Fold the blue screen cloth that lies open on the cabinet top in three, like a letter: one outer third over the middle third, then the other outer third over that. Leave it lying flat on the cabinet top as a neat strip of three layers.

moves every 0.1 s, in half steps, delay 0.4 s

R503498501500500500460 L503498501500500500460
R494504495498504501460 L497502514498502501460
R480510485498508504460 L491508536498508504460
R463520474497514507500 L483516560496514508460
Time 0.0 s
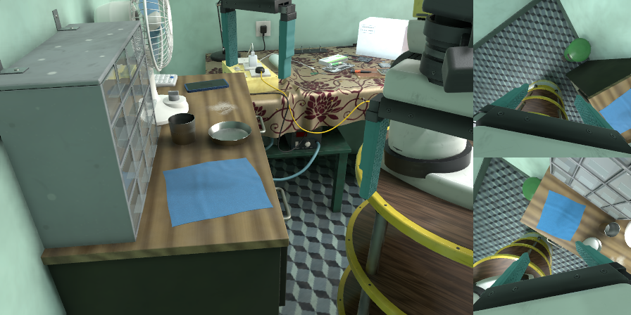C531 R507557422500600500425500566110e590473448 L547568331500600500425500566110e627478361

R452532462496520508460 L475522580495516511460
R447540459496522508460 L469528589494518512460
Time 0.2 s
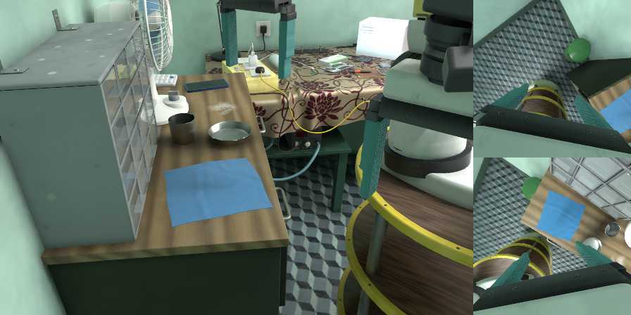C531 R507558422500600500425500566110e590473448 L547568332500600500425500566110e627478361

R448544460495522511460 L466532589494520512478
R452548462495522511500 L464536585494520512500
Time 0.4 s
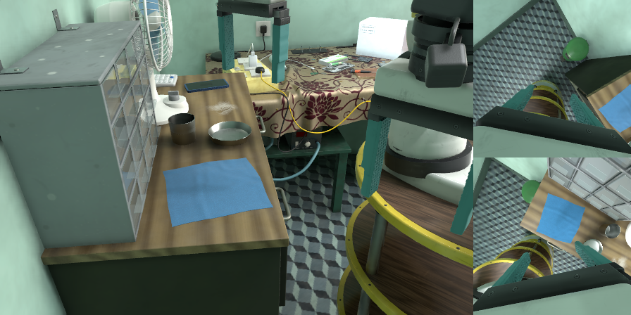C531 R504559420499600499428500569095e588473447 L545570337498600499427499569076e627477362

R456552465495522511500 L464538585494518512500
R459556465495522511500 L462540582494518512500
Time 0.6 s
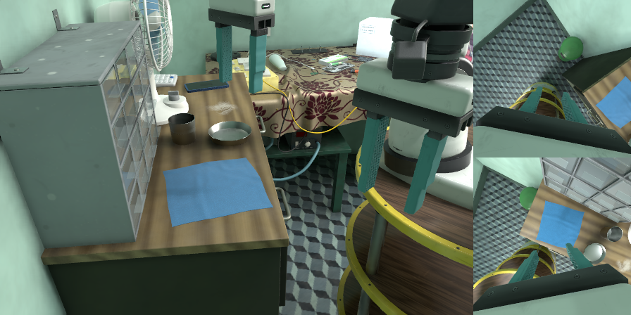C531 R498563415496600498434499575056e583473446 L541573346494600497432498573037e628477365

R462556466495522511500 L461544580495520511500
R463558467495522511500 L458546577495520511500
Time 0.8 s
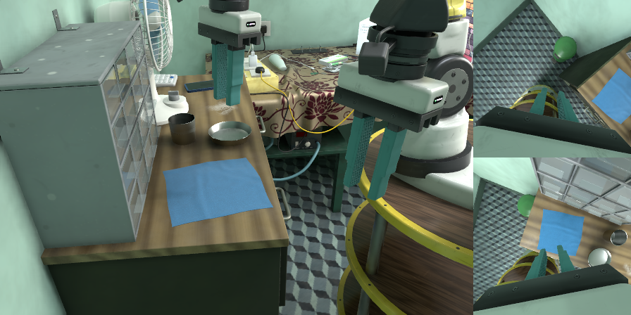C531 R492569411492600497440498580026e577474444 L537577356489599495438498579026e627476367

R464562469494522509500 L457548576494520512500
R468564471494520509500 L455550575494520512500
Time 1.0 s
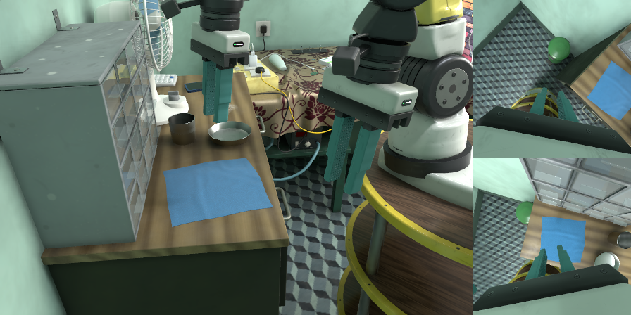C531 R487575407488599496448497585026e572474442 L533581365485599493444498583026e624477369

R471564472495520511500 L455550572494520512500
R472564473495522511500 L456552569494518512500
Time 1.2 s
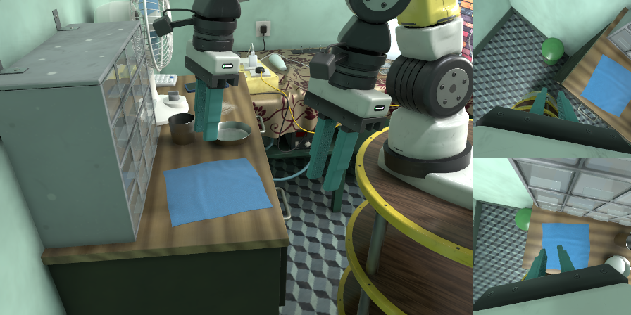C531 R482582403485599496455497589026e566476439 L528587374481598492450497587026e620478372

R473564475495522511500 L454554568495518513500
R478556479494520509500 L459548557495516511500
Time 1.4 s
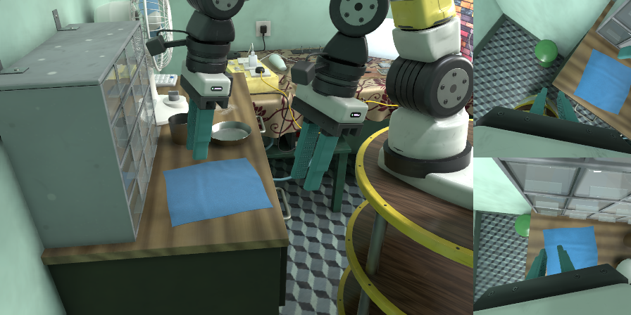C531 R478589400481598495463498593026e561477437 L522592382476597491458498591026e614479375

R487540485497514507500 L471534542496512508500
R494522492499508506500 L484518523499508506500
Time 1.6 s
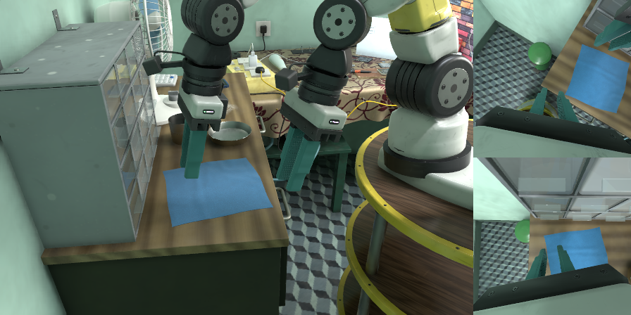C531 R474597396477597495471498596026e556479434 L517598390471595490464499593026e608482379

hold
hold
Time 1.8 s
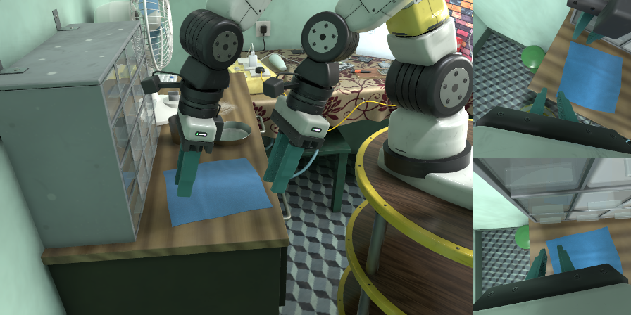C531 R471604394474596495479499598026e550482430 L511604398467594490471499596026e602485385

L503498501
hold
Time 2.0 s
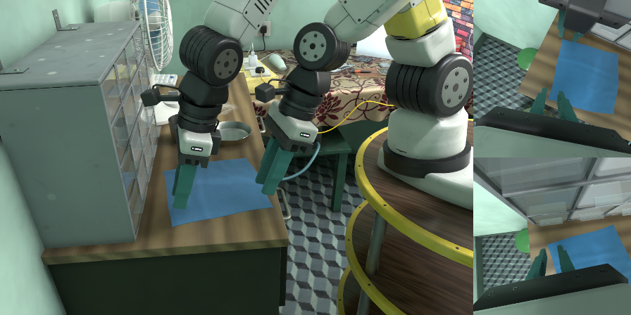C531 R469608392472596496483499599026e547483427 L508608401465593490475500597026e598488389

hold
hold
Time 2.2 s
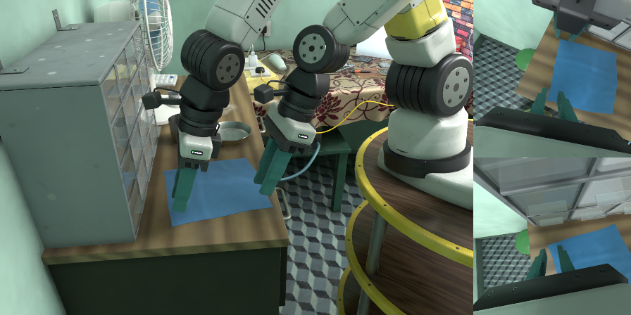C531 R469609392471596496484500599026e547484426 L508608402464593491475500597026e598488389

R504496499 L504498499
hold
L504498499
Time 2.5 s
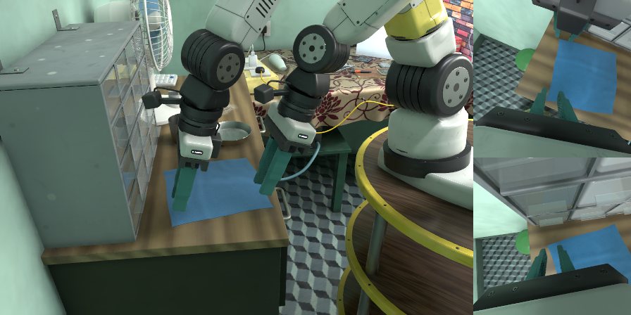C531 R469608392471596496484500599026e547484426 L508608402464593491475500597026e598488389

hold
hold
R503518501 L502518499
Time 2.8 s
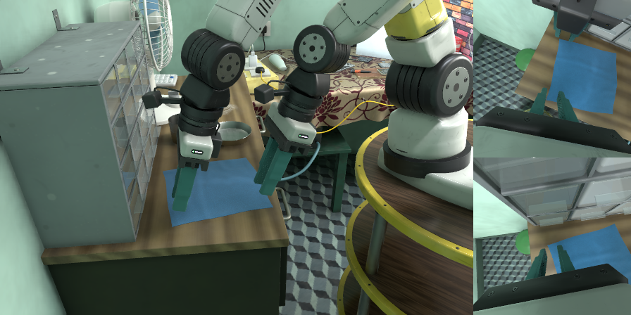C531 R469608392471596496484500599026e547484426 L508608402464593491475500597026e598488389

R502536499 L502536499
R502538499 L502538499
R503530501 L503530501
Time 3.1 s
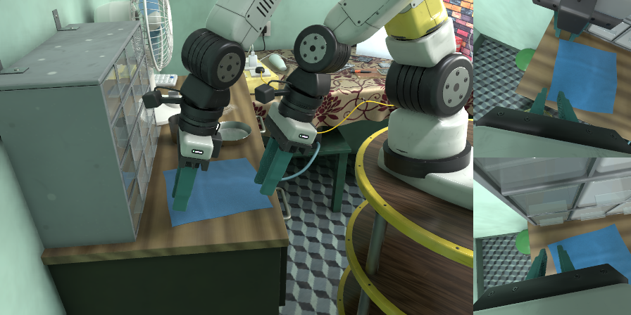C531 R470608392471596496484500599026e547484426 L508608402464593491475500597026e598488389

R503522501 L504524499
R503516501 L503518501
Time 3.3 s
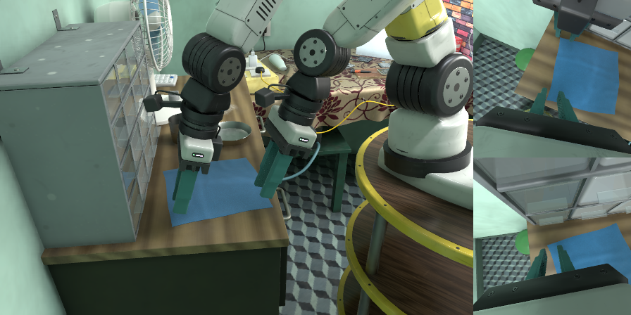C531 R470611392471596496484500599026e546484425 L508611401464593491475500597026e597488390

R503508501
hold
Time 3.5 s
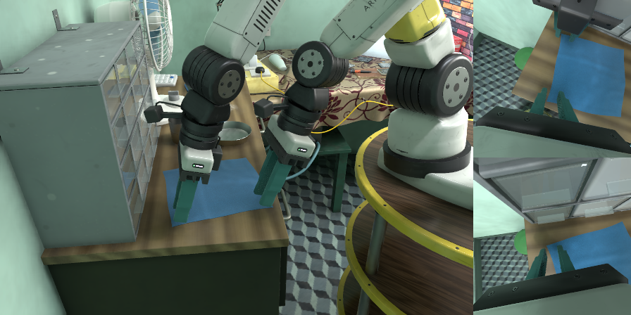C531 R469615392471596496484500599026e544486424 L508615401464593491475500597026e595490391

hold
hold
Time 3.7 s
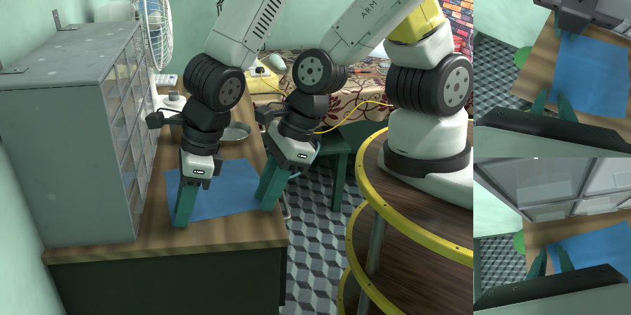C531 R469618392471596496484500599026e542487422 L508618401464593491475500597026e593491392

R503502501500500500495 L503504501500500500495
hold
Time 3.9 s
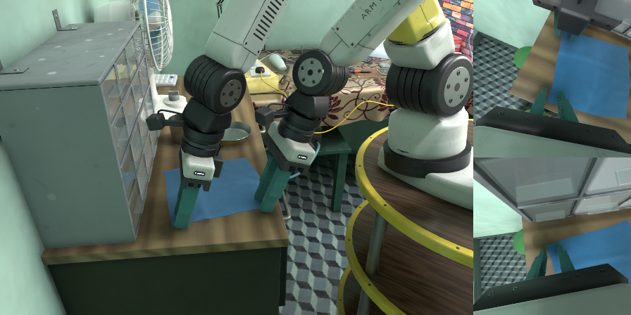C531 R469618392471595496484499599026e542487422 L508618401463593491475499597026e593492393

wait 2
L504504499497500499495
R503502501499500498495 L503504498497500499495
L503504498499500498495
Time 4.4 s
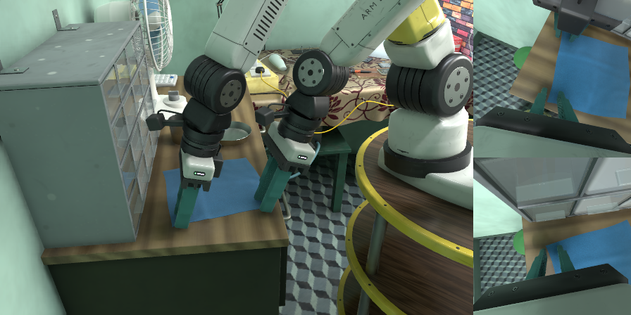C531 R469618392471595496484499599026e542487422 L508618401463593491475499597026e593492392

R504502499500500500495 L503504498500500500495
L505504497500500500496
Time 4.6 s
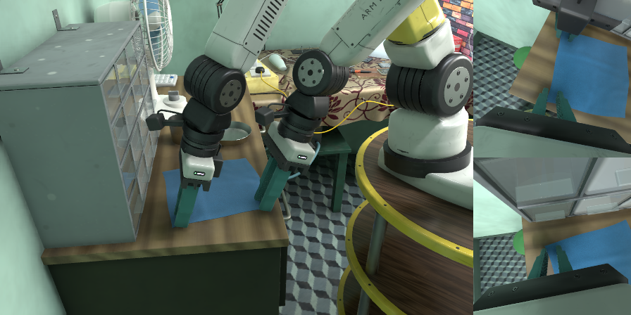C531 R469618392471595496484499599021e542487422 L508618402463593491475499597018e593492392

R502502499500500500497
L503504498499500498497
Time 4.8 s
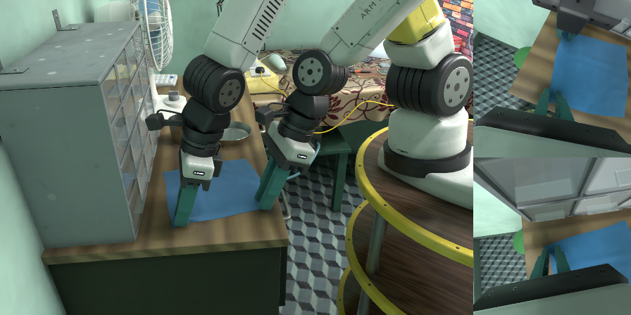C531 R469618392471596496484500599016e542487422 L508618402463593491475500597013e593492393

R503502501498500501497
L503504498500500500497
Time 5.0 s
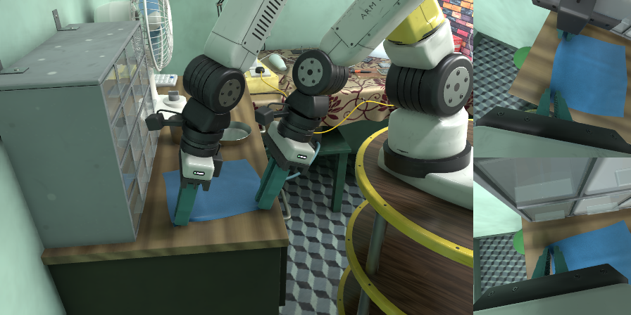C531 R469618392471596496484499599012e542487422 L508618402463593491475499597008e593492393

R503504501500500500497
hold
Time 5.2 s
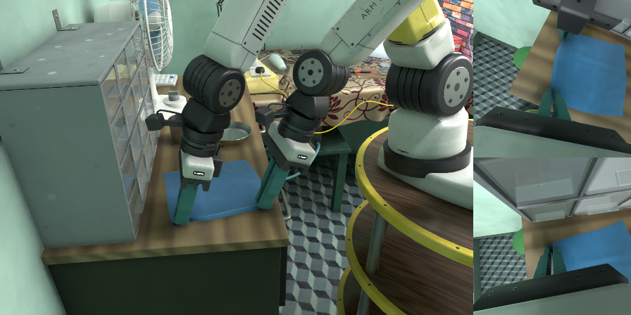C531 R469618392471596496484499599007e542487422 L508618401463593491475499597002e593492393

L504504499497498499504
R503502501500500500504
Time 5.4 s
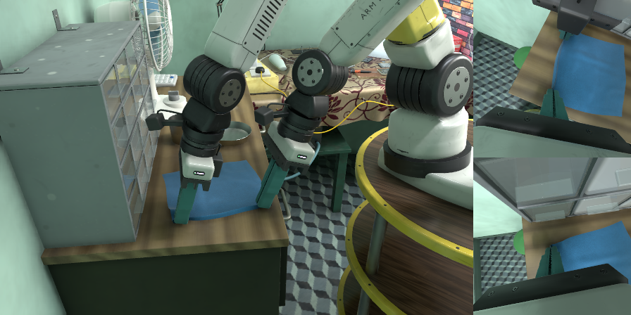C531 R469618392471595495484500599002e542487422 L508618402464593491476500597002e593492392

hold
hold
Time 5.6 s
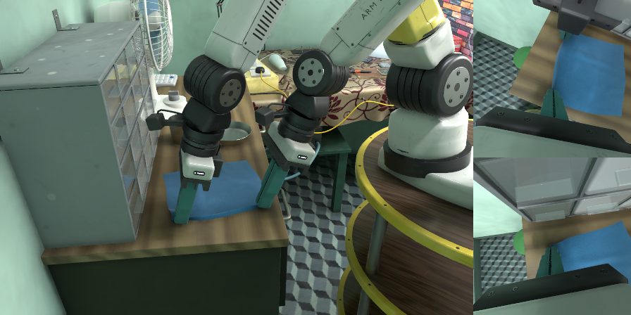C531 R469618392471596496484500599002e542487422 L508618401463593491476499597002e593492392

hold
hold
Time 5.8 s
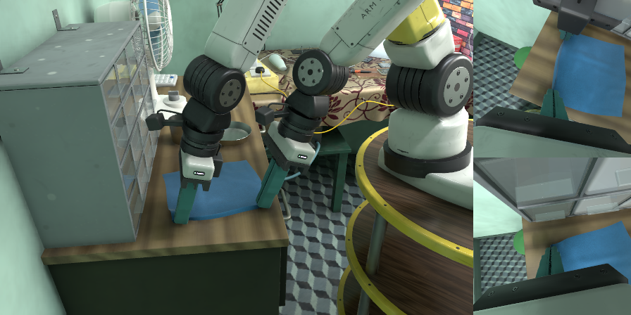C531 R469618392471596496484500599002e542487422 L508618401463593490475500597002e593492393

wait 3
Le490506475
Le486506461
Le486508461
R504496502497500499500 L503498501499500498500
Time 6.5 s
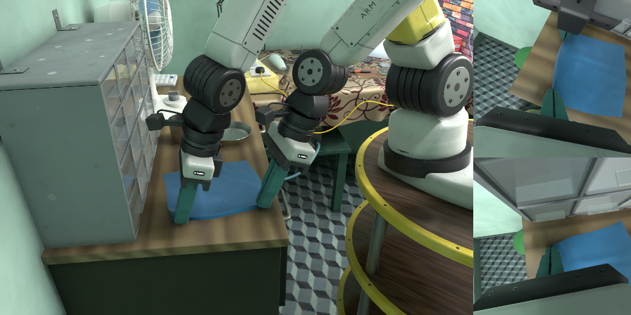C531 R469618392471596496484500599002e542487422 L508618401463593490475500597002e593492394

R502482506492500498500 L502482503493500497500
R499470513486500497500 L499468513488502496500
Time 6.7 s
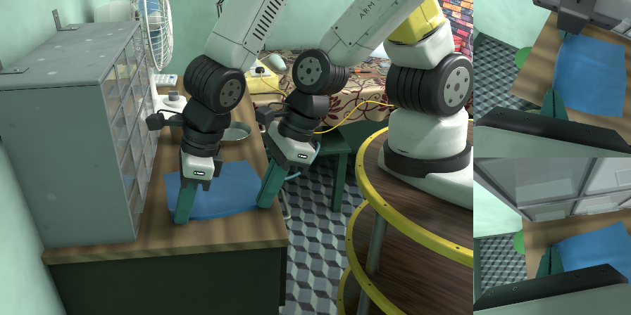C531 R469618392471596495484500599002e542487422 L508618401463593490475500597002e593492392

R499464523481500496500 L497462524481502496500
R495466532478500496500 L495466532477500494500
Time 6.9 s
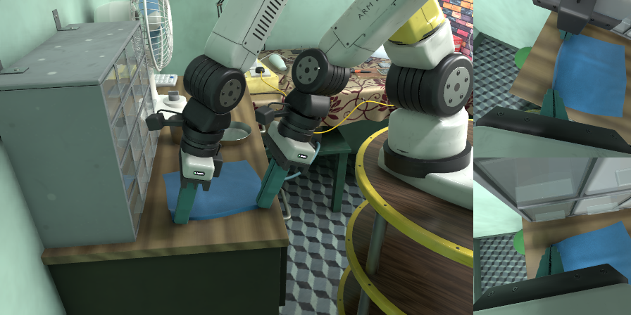C531 R469618392471596495484500599002e542487422 L508618401464593490475500597002e592492388

R492470542476498497500 L492470545475498495500
R490480546473498497500 L490480548475500495500
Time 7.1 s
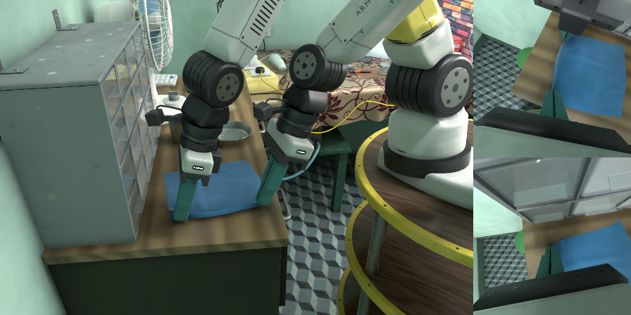C531 R469616393472596492484504599002e542487425 L508615402465593487475504597002e592492387

R491492547473500497500 L491492550475500495500
R490504546475500495500 L491504547477500494500e465546555
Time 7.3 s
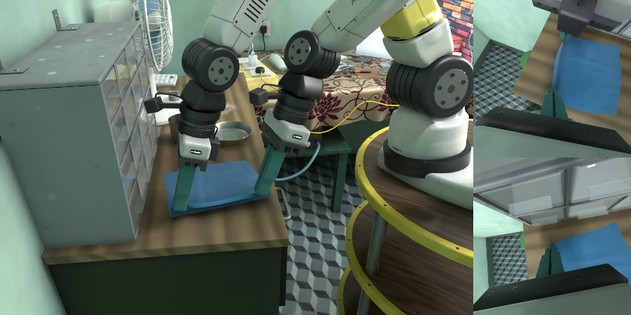C531 R469612396473595485484512598002e543485432 L507611405466592480476512596002e592492390

R492512545475500495500 L492512545475500493500e457556547
R493516539476500497500 L492518537477500494500e457558539
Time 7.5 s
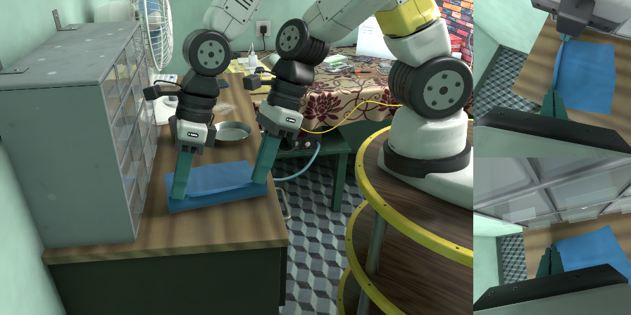C531 R467609401474594476484521596002e544485440 L506609410469591471476521595002e591493396

R494516531479500498500 L496520529479500498500e466552538
R498514521484500499500 L499516520484500499500e477542530
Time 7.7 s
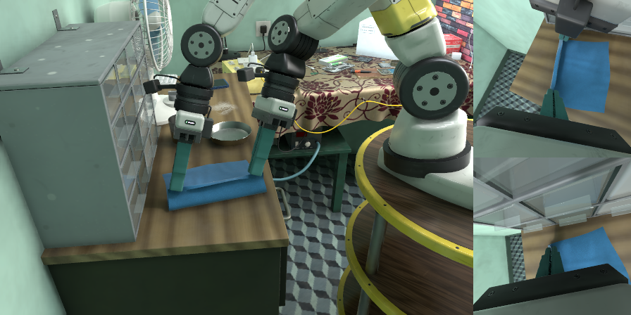C531 R466609406476591467484530594002e544486449 L504608416471588463476531592002e589497403

R501508512488500501500 L501510512489500498500e484530519
R502504506493500500500 L502504503e487520506
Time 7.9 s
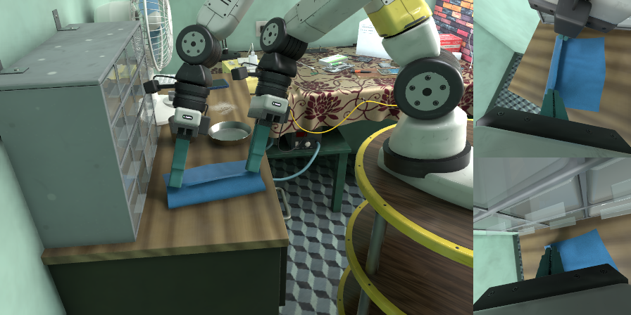C531 R465611410478588458485539591002e542489457 L503610421474585455477540589002e584503409

hold
L503500501
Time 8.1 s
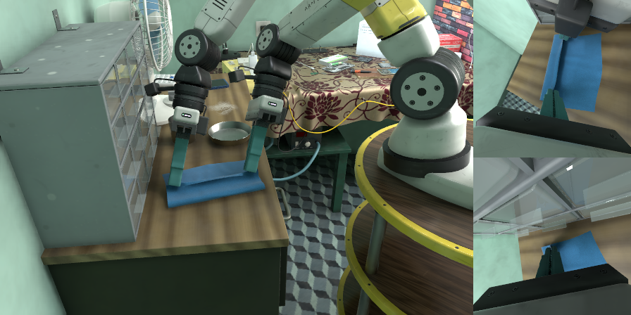C531 R464613413479585452486546588002e540493464 L503613424475582449478547586002e580509413

hold
hold
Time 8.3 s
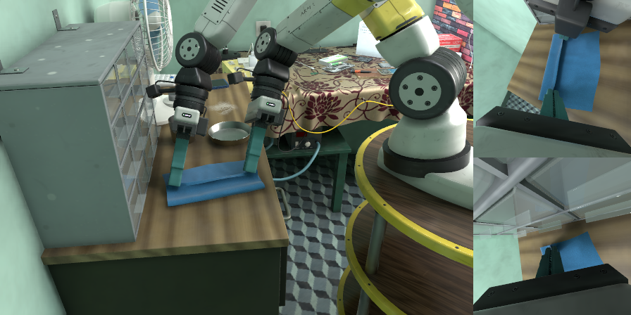C531 R464614414479583448486549586002e539495468 L502613424475580446478550584002e579512415

R503498501500500500524 L503498501500500500524
hold
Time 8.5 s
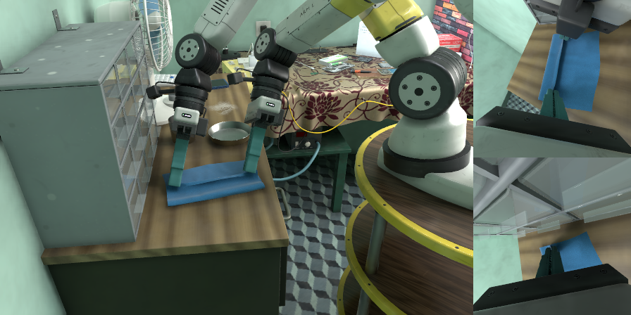C531 R464614414479583448486550585002e539496470 L502614425475580446478550584002e578512415

hold
hold
hold
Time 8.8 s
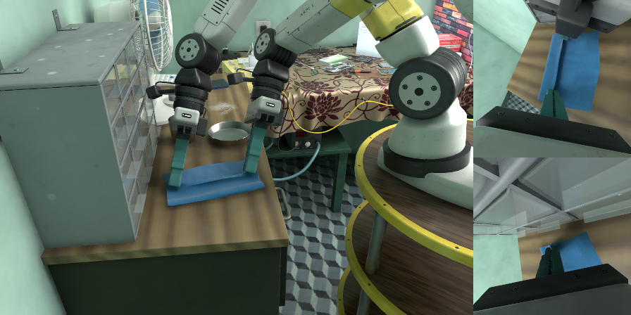C531 R464614414479583448486550585002e539496470 L502614425475580446478550584002e578512415

hold
hold
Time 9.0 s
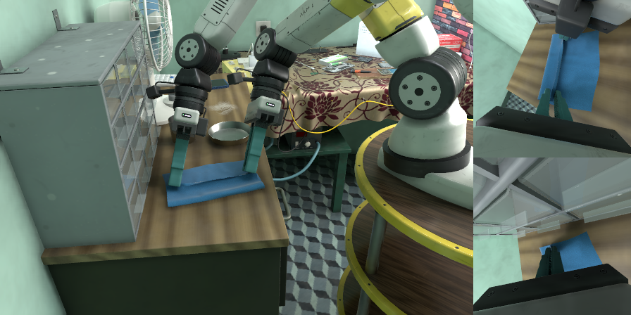C531 R464614414479583448486550585002e538496470 L502614425475580446478550584023e578512415

hold
R502496503503500501500 L502496503
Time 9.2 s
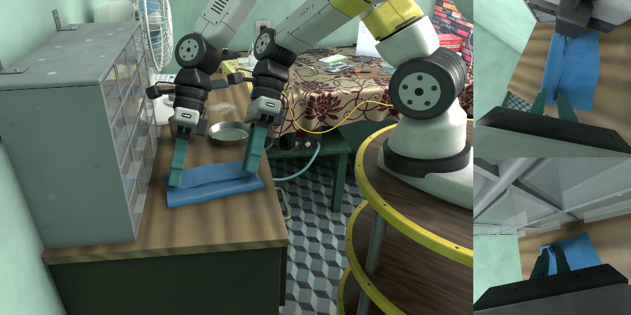C531 R464614414479583448486550585025e538496469 L502614425475580446478550584026e578512415

R501490512506500501500 L500492510506500501500
R498484521512500504500 L498484521512500504500
R497478531522500504500 L496476529521500505500
R494474538527500503500 L494474538526500506500e502482467
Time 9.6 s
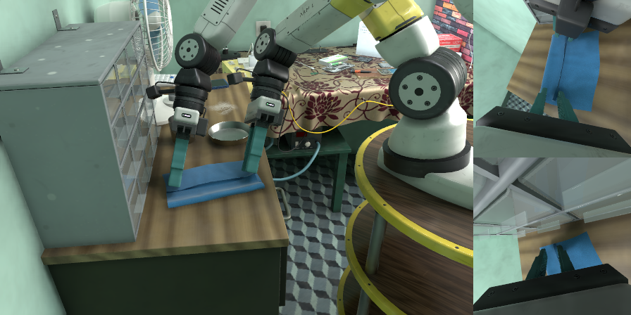C531 R464614414479583448486550585026e538496470 L502614425475580446478550584026e578512415

R492474545527500503500 L492476542527500508500e501484466
R491482547528500505500 L491482543527500508500
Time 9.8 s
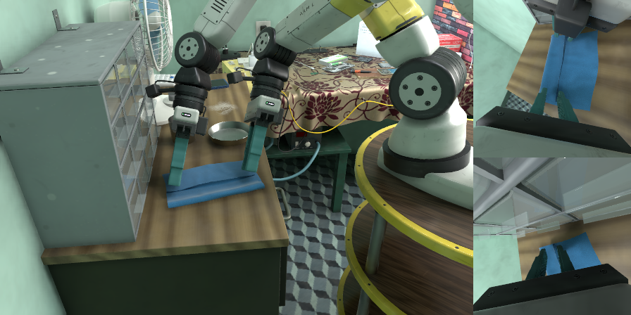C531 R463613415479584450486548586026e539495468 L502613426475581447478548585026e578512415

R495488542529500504500 L492488542527500508500
R497494534529500504500 L497494534529500507500
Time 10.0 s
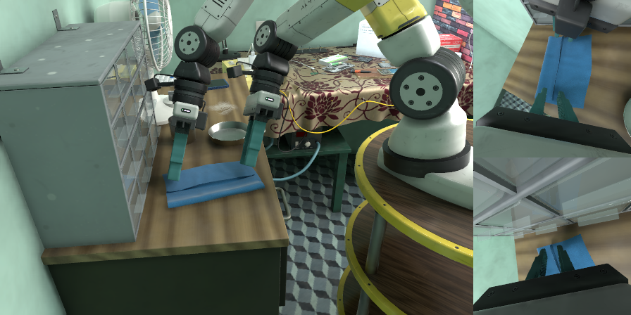C531 R463611419477587457485541590026e541492464 L501611429474584453477541588026e579510413

R497500527528500505500 L497498524529500507500
R499502520525500505500 L499504516523500506500
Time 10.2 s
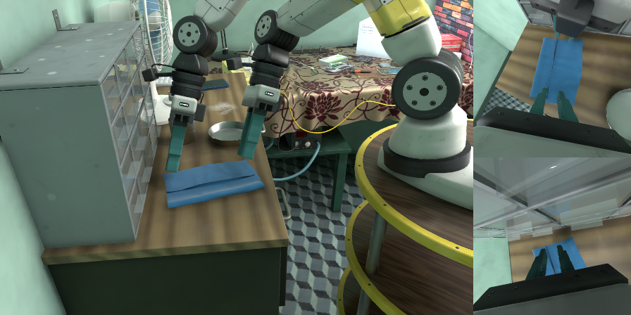C531 R461609424476591466484531594026e544489459 L500608433471588462476532592026e580508409

R501504512519500504500 L501506512518500505500
R502502506511500502500 L501504509512500504500
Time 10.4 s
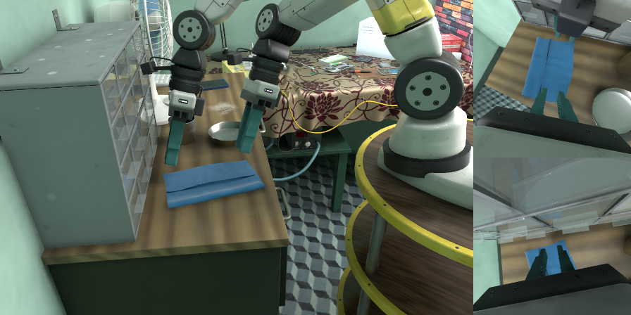C531 R460607428475594476484521596026e545487455 L499607438469591471475521595026e580506406

R502500503506500501500
hold
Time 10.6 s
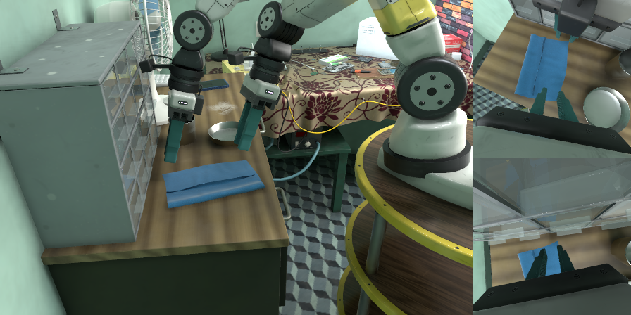C531 R460608431473595486483510598026e545486451 L498607441466592482475510596026e581504403

hold
hold
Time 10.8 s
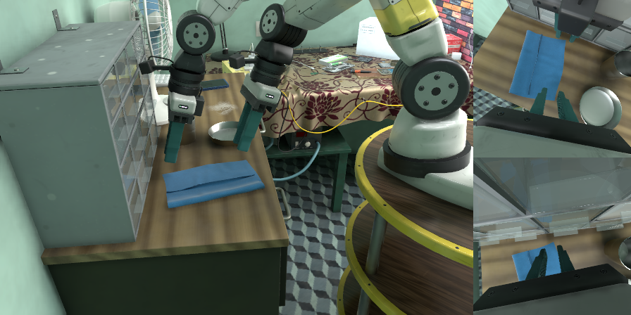C531 R459608433471596493483502599026e545485448 L498608442464593488475503597026e581503400

R500516500500498500500 L501516502500498500500
R500534500 L499534506
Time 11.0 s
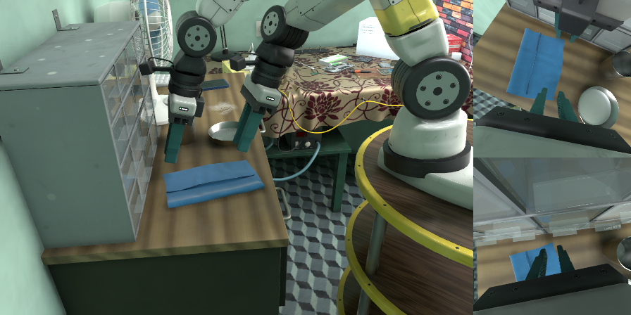C531 R459608433471596495483500599026e545485447 L498608443464593490475500597026e582503400

R501538502500498500500 L499538506e480522502
R503530501 L501530502e483518497
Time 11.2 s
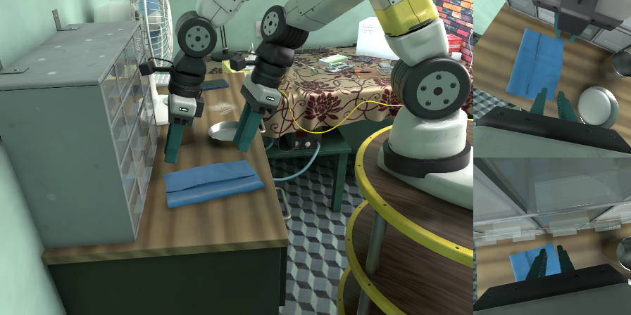C531 R459608433471596495483500599026e545485447 L498608443464593490475500597026e582503400

R503522501 L503524498e488514501
R503516501 L502516499
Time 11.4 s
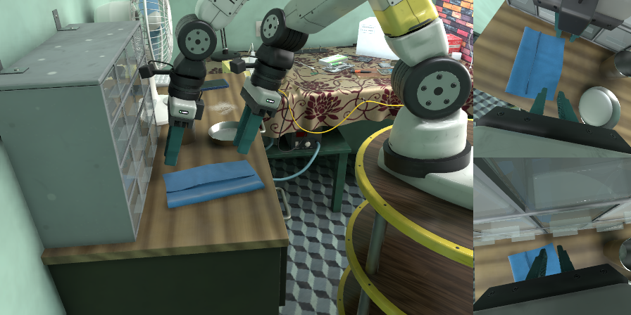C531 R459611433471596495482500598026e544486447 L497611443464593490474501596026e581503400

R503508501 L503508501
L503502501
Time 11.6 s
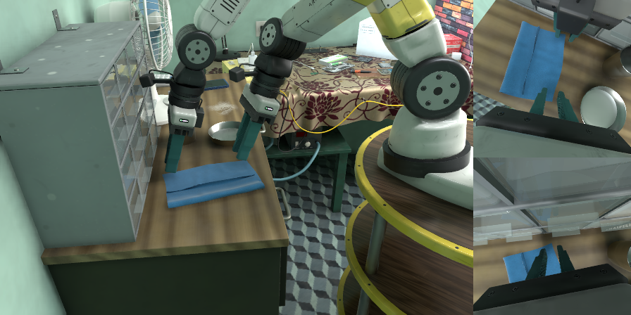C531 R459615433471596495482500598026e541487447 L497615443464593490474500596026e579506401

hold
hold
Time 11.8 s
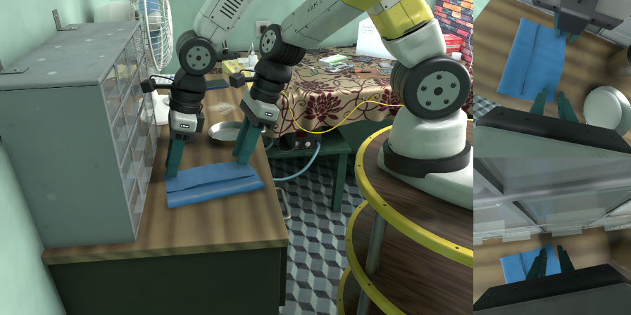C531 R459618433471596495482500598026e539489447 L497617443464593490474501596026e578507401

R502502499500500500495 L503502501501498502495
hold
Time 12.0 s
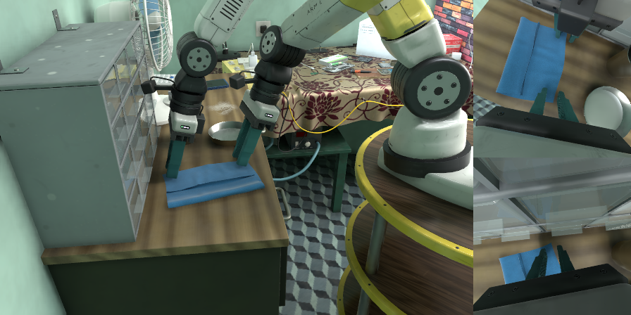C531 R459618433471596495482500598026e539489447 L497618443464593490474501596026e578507401

hold
R503502501
R502502503501500502495
L503502501502502499495
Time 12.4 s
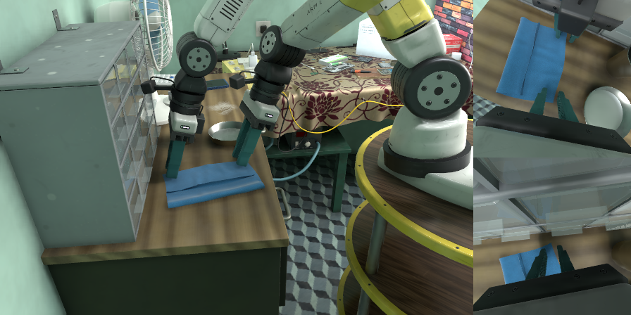C531 R459618433471596495482500598026e539489447 L497618443464593489473500596026e578507401

R503502501500500500495
L503502501500500500495
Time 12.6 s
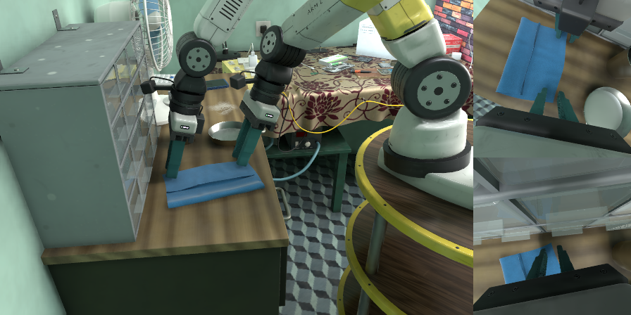C531 R459618433471596494482500598021e539489447 L497618443463592489473500596026e578507401

R504502502500500500497
L504502502500500500497
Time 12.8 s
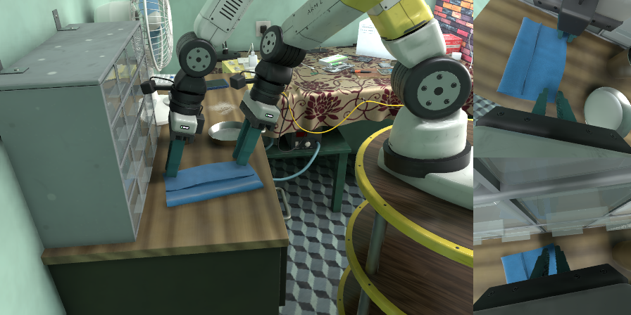C531 R459618433471596495481500598016e539489447 L497618443463592489473500596021e578507401

R503502501502500499497
L504502502500500500497
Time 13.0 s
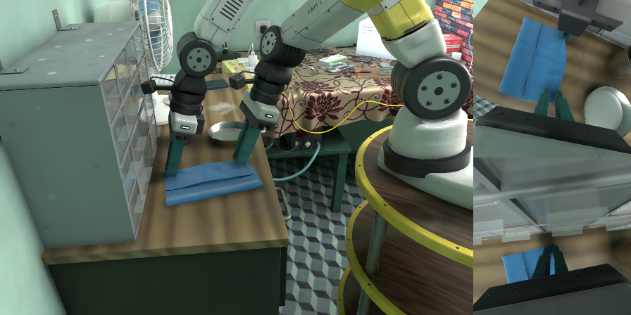C531 R459618433471596494481500598011e539489447 L497618443464593490474500596016e578507401

hold
hold
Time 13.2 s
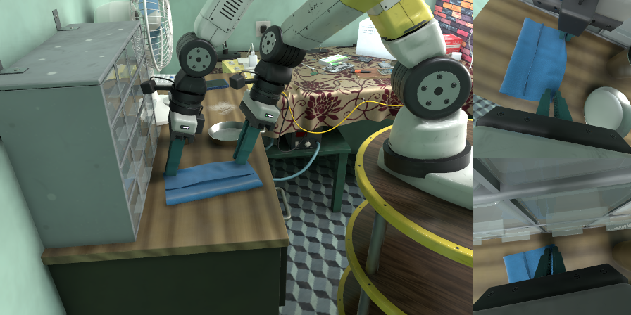C531 R459618433471596494481500598006e539489447 L497618443464593490473500596011e578507401

hold
hold
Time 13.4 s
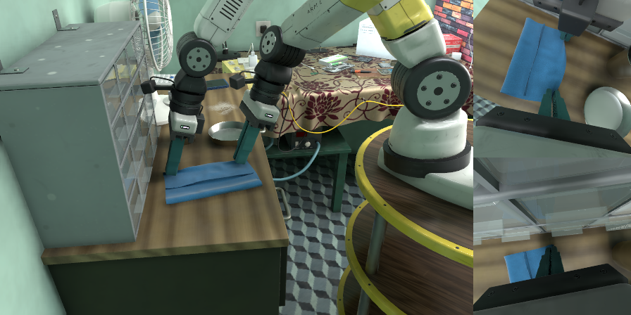C531 R459618433471596495481500598002e539489447 L497618443464593490473500596006e578507401

R505488497507500503500 L505490497508500502500
R506474491515500504500e515486468 L506476491517500503500
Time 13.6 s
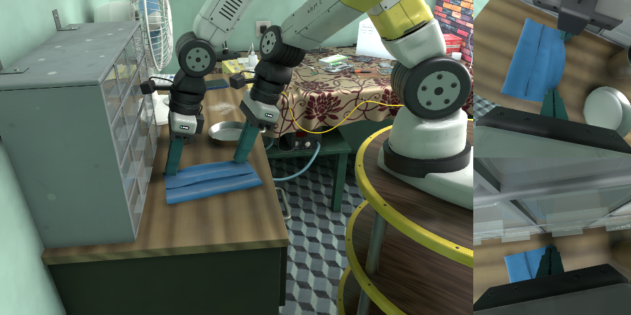C531 R459618433471596495481500598002e539489447 L497618443464593489473500596002e578507401

R508464480525500505500e518484449 L508464480525500507500
R511460473532502505500e518484431 L511462473530500508500
R513464459536500507500e516490424 L514466461536500509500
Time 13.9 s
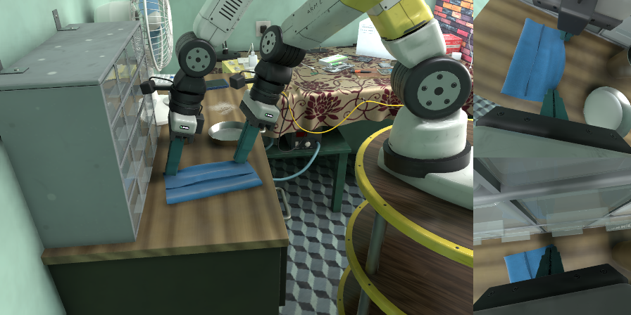C531 R459618433471596496481499598002e539489447 L497618443464593490473500596002e578507401

R515472451539500507500e507498425 L514472454538500510500
R517484447539500507500e494510421 L515486448537500508500
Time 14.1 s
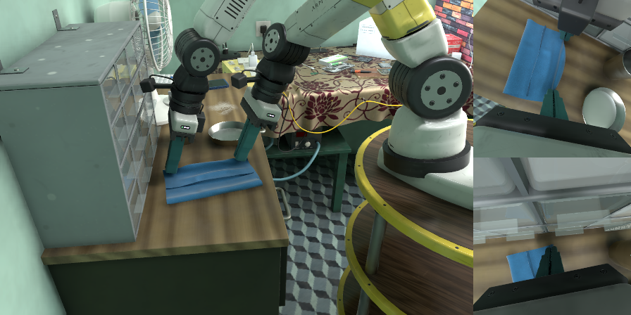C531 R459615432470595502481492598002e540487443 L497615442462592497473492596002e579505397

R515496448537502508500 L516498450536502509500
R513506452537502508500 L514508454537502511500
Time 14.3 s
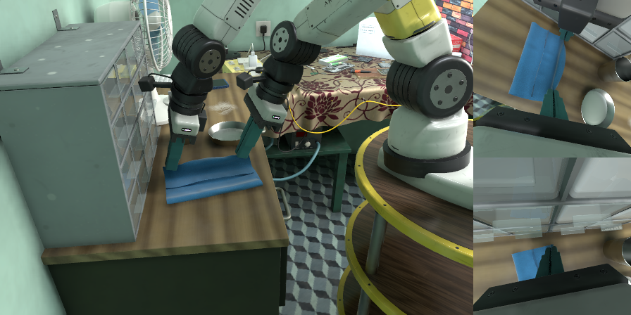C531 R460611428468594514482479596002e543485436 L498611438458591509474479594002e583500390

R514512457537500508500 L513514459536500509500
R512518465533500506500 L512518465532500507500
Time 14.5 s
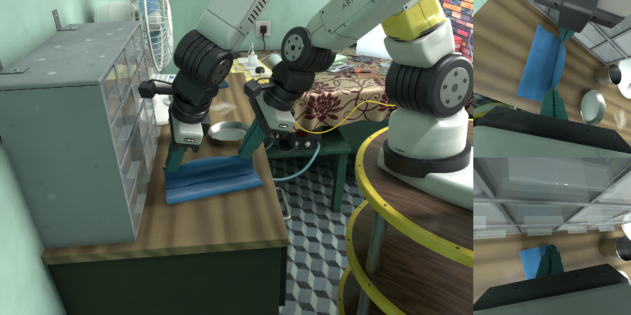C531 R462608422465590528482465592002e544485428 L500608433455587521475464590002e587496380

R511518473528500505500 L510516476527500508500
R508512483519500504500 L507512485522500507500
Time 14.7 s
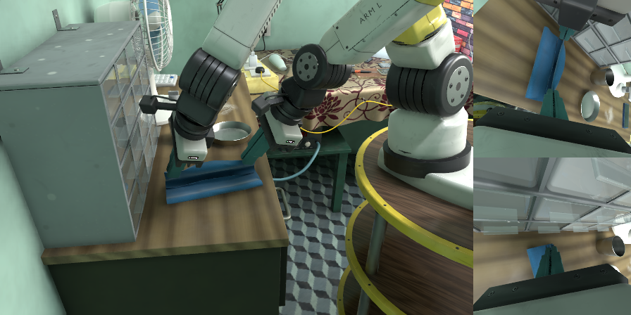C531 R463609417463584540484452586002e543487419 L501608427452581533477452584002e589495370

R507506493514500503500 L505506494514500503500
R503502498 L505502497506500501500
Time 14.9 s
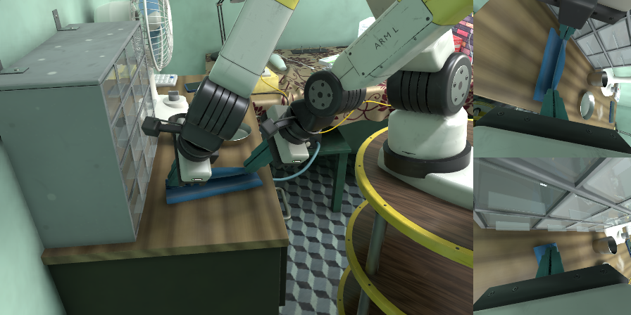C531 R465610412460576551485440578002e541490410 L503610423449574543478440577002e590497361

hold
L504500502
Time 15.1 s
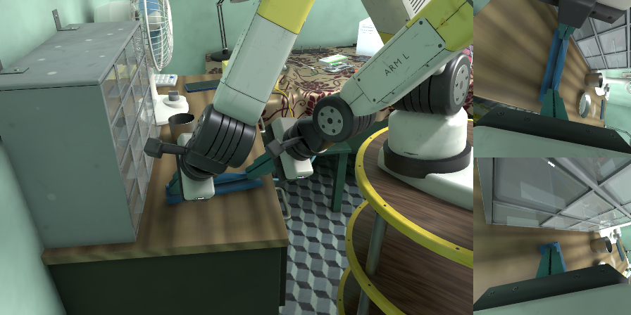C531 R465613409459570558487432572002e539495402 L503612420447568550480433571002e589500353

hold
R504500499
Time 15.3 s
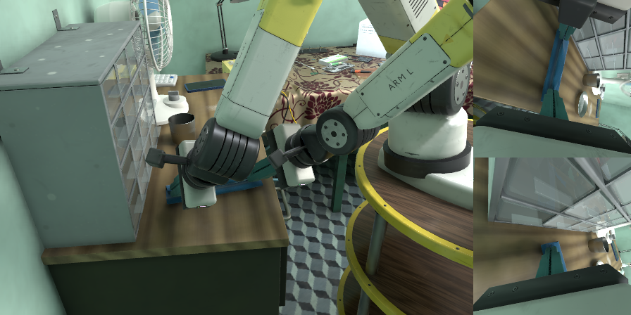C531 R466613409459567561487429569002e538497398 L503613419447566553481430568002e588503349

hold
R503498501
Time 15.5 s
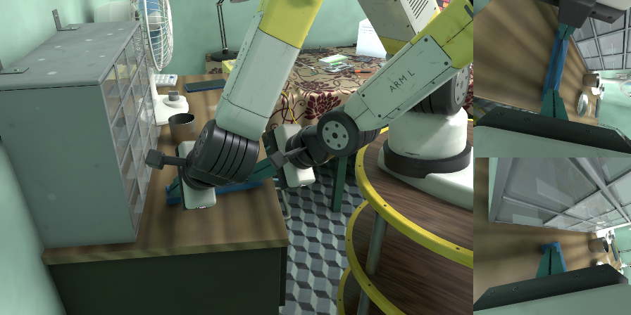C531 R465613409459567561487429569002e538497397 L504613419446566553481429568002e589503349

L503500501
hold
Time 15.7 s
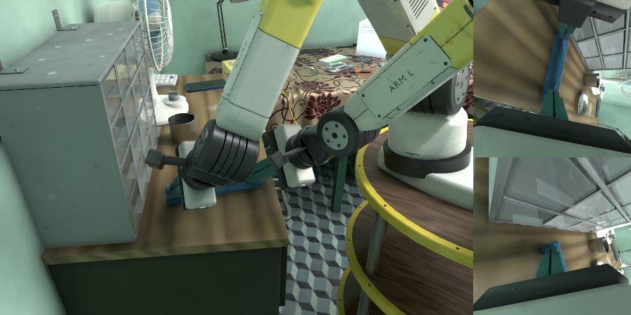C531 R465613409459567561487429569002e538497397 L504613419446566553481429568002e588503349

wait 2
R503498501500500500520 L504500502500500500520
hold
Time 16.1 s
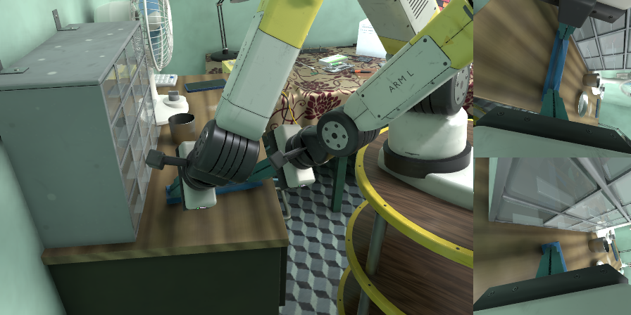C531 R465613409459567561487429569002e538497397 L503613419446566553481430568002e588503349

hold
hold
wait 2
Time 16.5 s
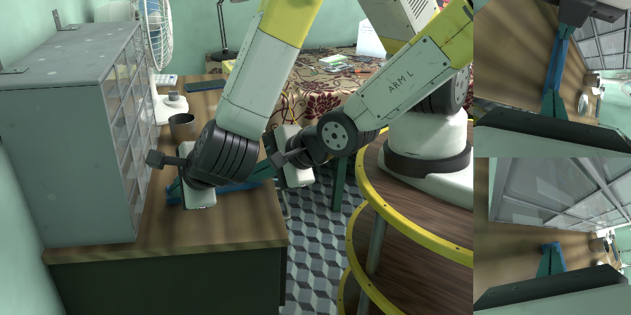C531 R465613409459567561487429569002e538497397 L503613419446566553481430568002e588503349

R505494497 L504494495
R506490488 L505490489
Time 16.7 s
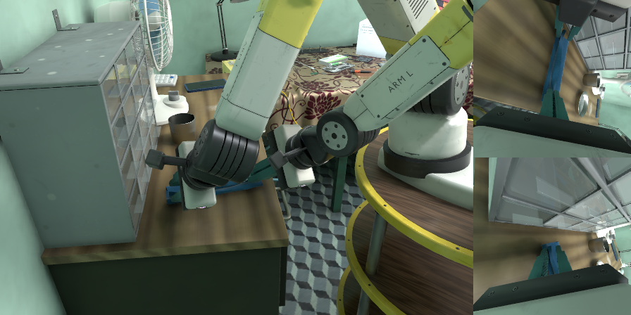C531 R465613409459567561487429569022e538497397 L504613420447566553481430568012e588503349

R510480479494500499500 L510480479496500501500
R514466471487500499500 L515468468489500498500
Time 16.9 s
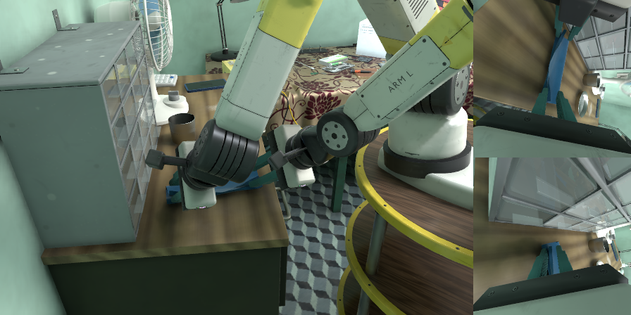C531 R465613409459567561487429569022e538497397 L504613420447566553481430568022e588503349

R519452468479500498500 L519454468479500495500
R522440465469500494500 L522442468470500492500
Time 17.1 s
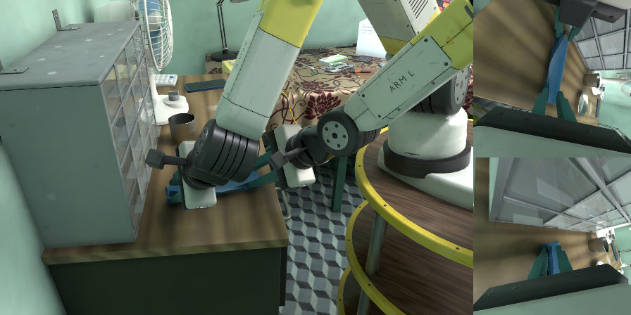C531 R466613408459567561487429569022e538497397 L504613419447566553481430568022e589503348

R523432474465500492500 L522432475464500491500e544476487
R524428481464500493500 L524428481464500491500e537474501
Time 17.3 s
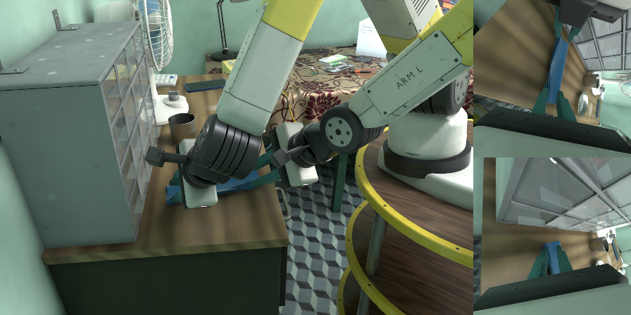C531 R467610405459570559487431571022e540496398 L505610416447567551480431570022e591502346

R519436489469500494500 L521436488470500492500e530474516
R514450495478500496500 L517450496478500493500e518480519
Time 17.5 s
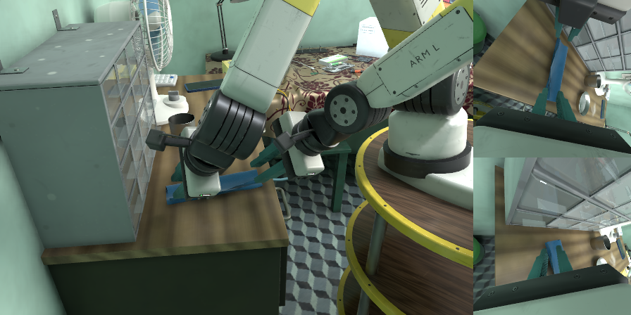C531 R469605401460575552486438577022e543492403 L507605412448573545479439576022e596499344

R509470496486500497500 L510468500488500496500e509488513
R506486498 Le503496505
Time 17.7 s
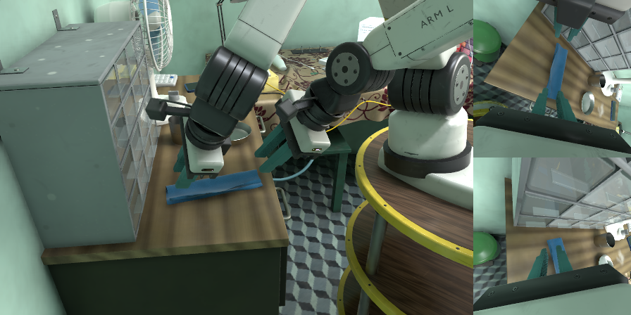C531 R471597399463583542484450585022e548486412 L509597409451580534477451584022e601496343

hold
hold
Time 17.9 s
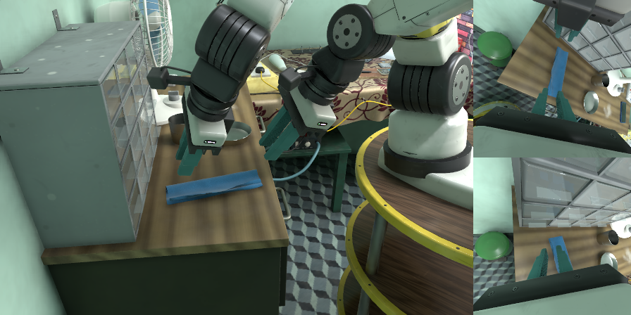C531 R473590398464588532483460590022e554481420 L511590408454585525475460588022e605492345

L503498501
hold
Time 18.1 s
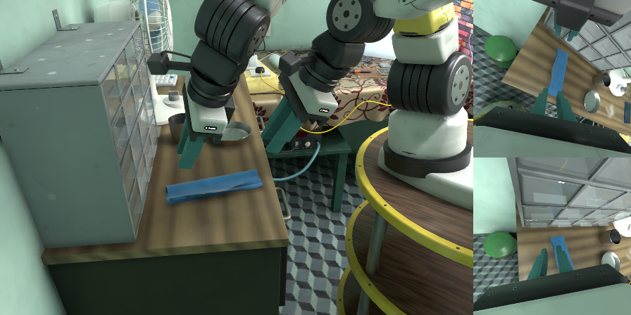C531 R474588397465589528483464592022e556480423 L512588408455586522475464590022e607491347

hold
hold
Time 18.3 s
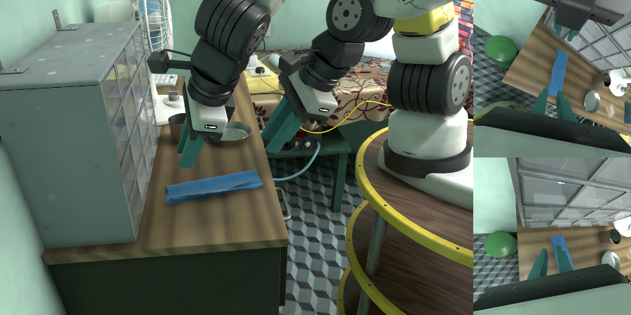C531 R474588397465589528483464592022e556479424 L512588408455586522475464590022e607491347

L502498499
hold
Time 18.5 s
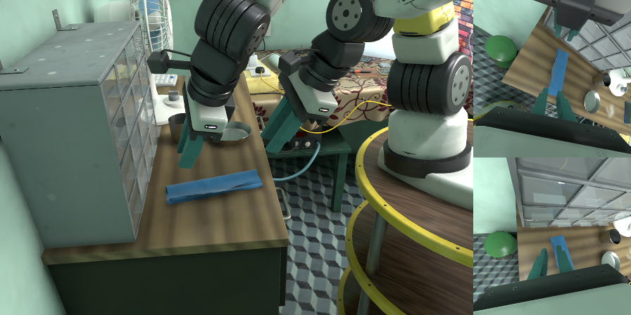C531 R474588397465589529483464592022e556479424 L512588408455586522475464590022e607491347

hold
hold
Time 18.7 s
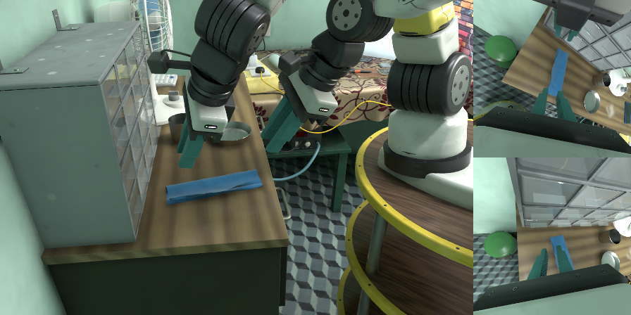C531 R474588397465589529483464592022e556479424 L512588408455586522475464590022e607491347

hold
hold
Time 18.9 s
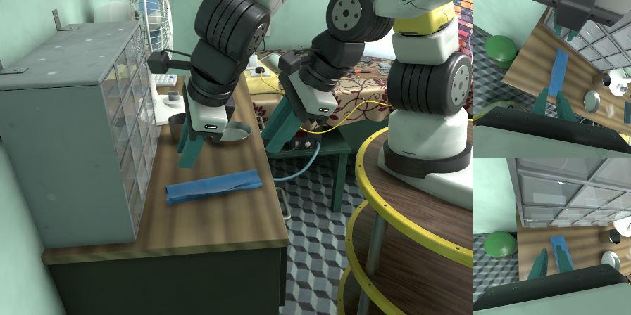C531 R474588397465589529483464592022e556479424 L512588408455586522475464590022e607491347

done
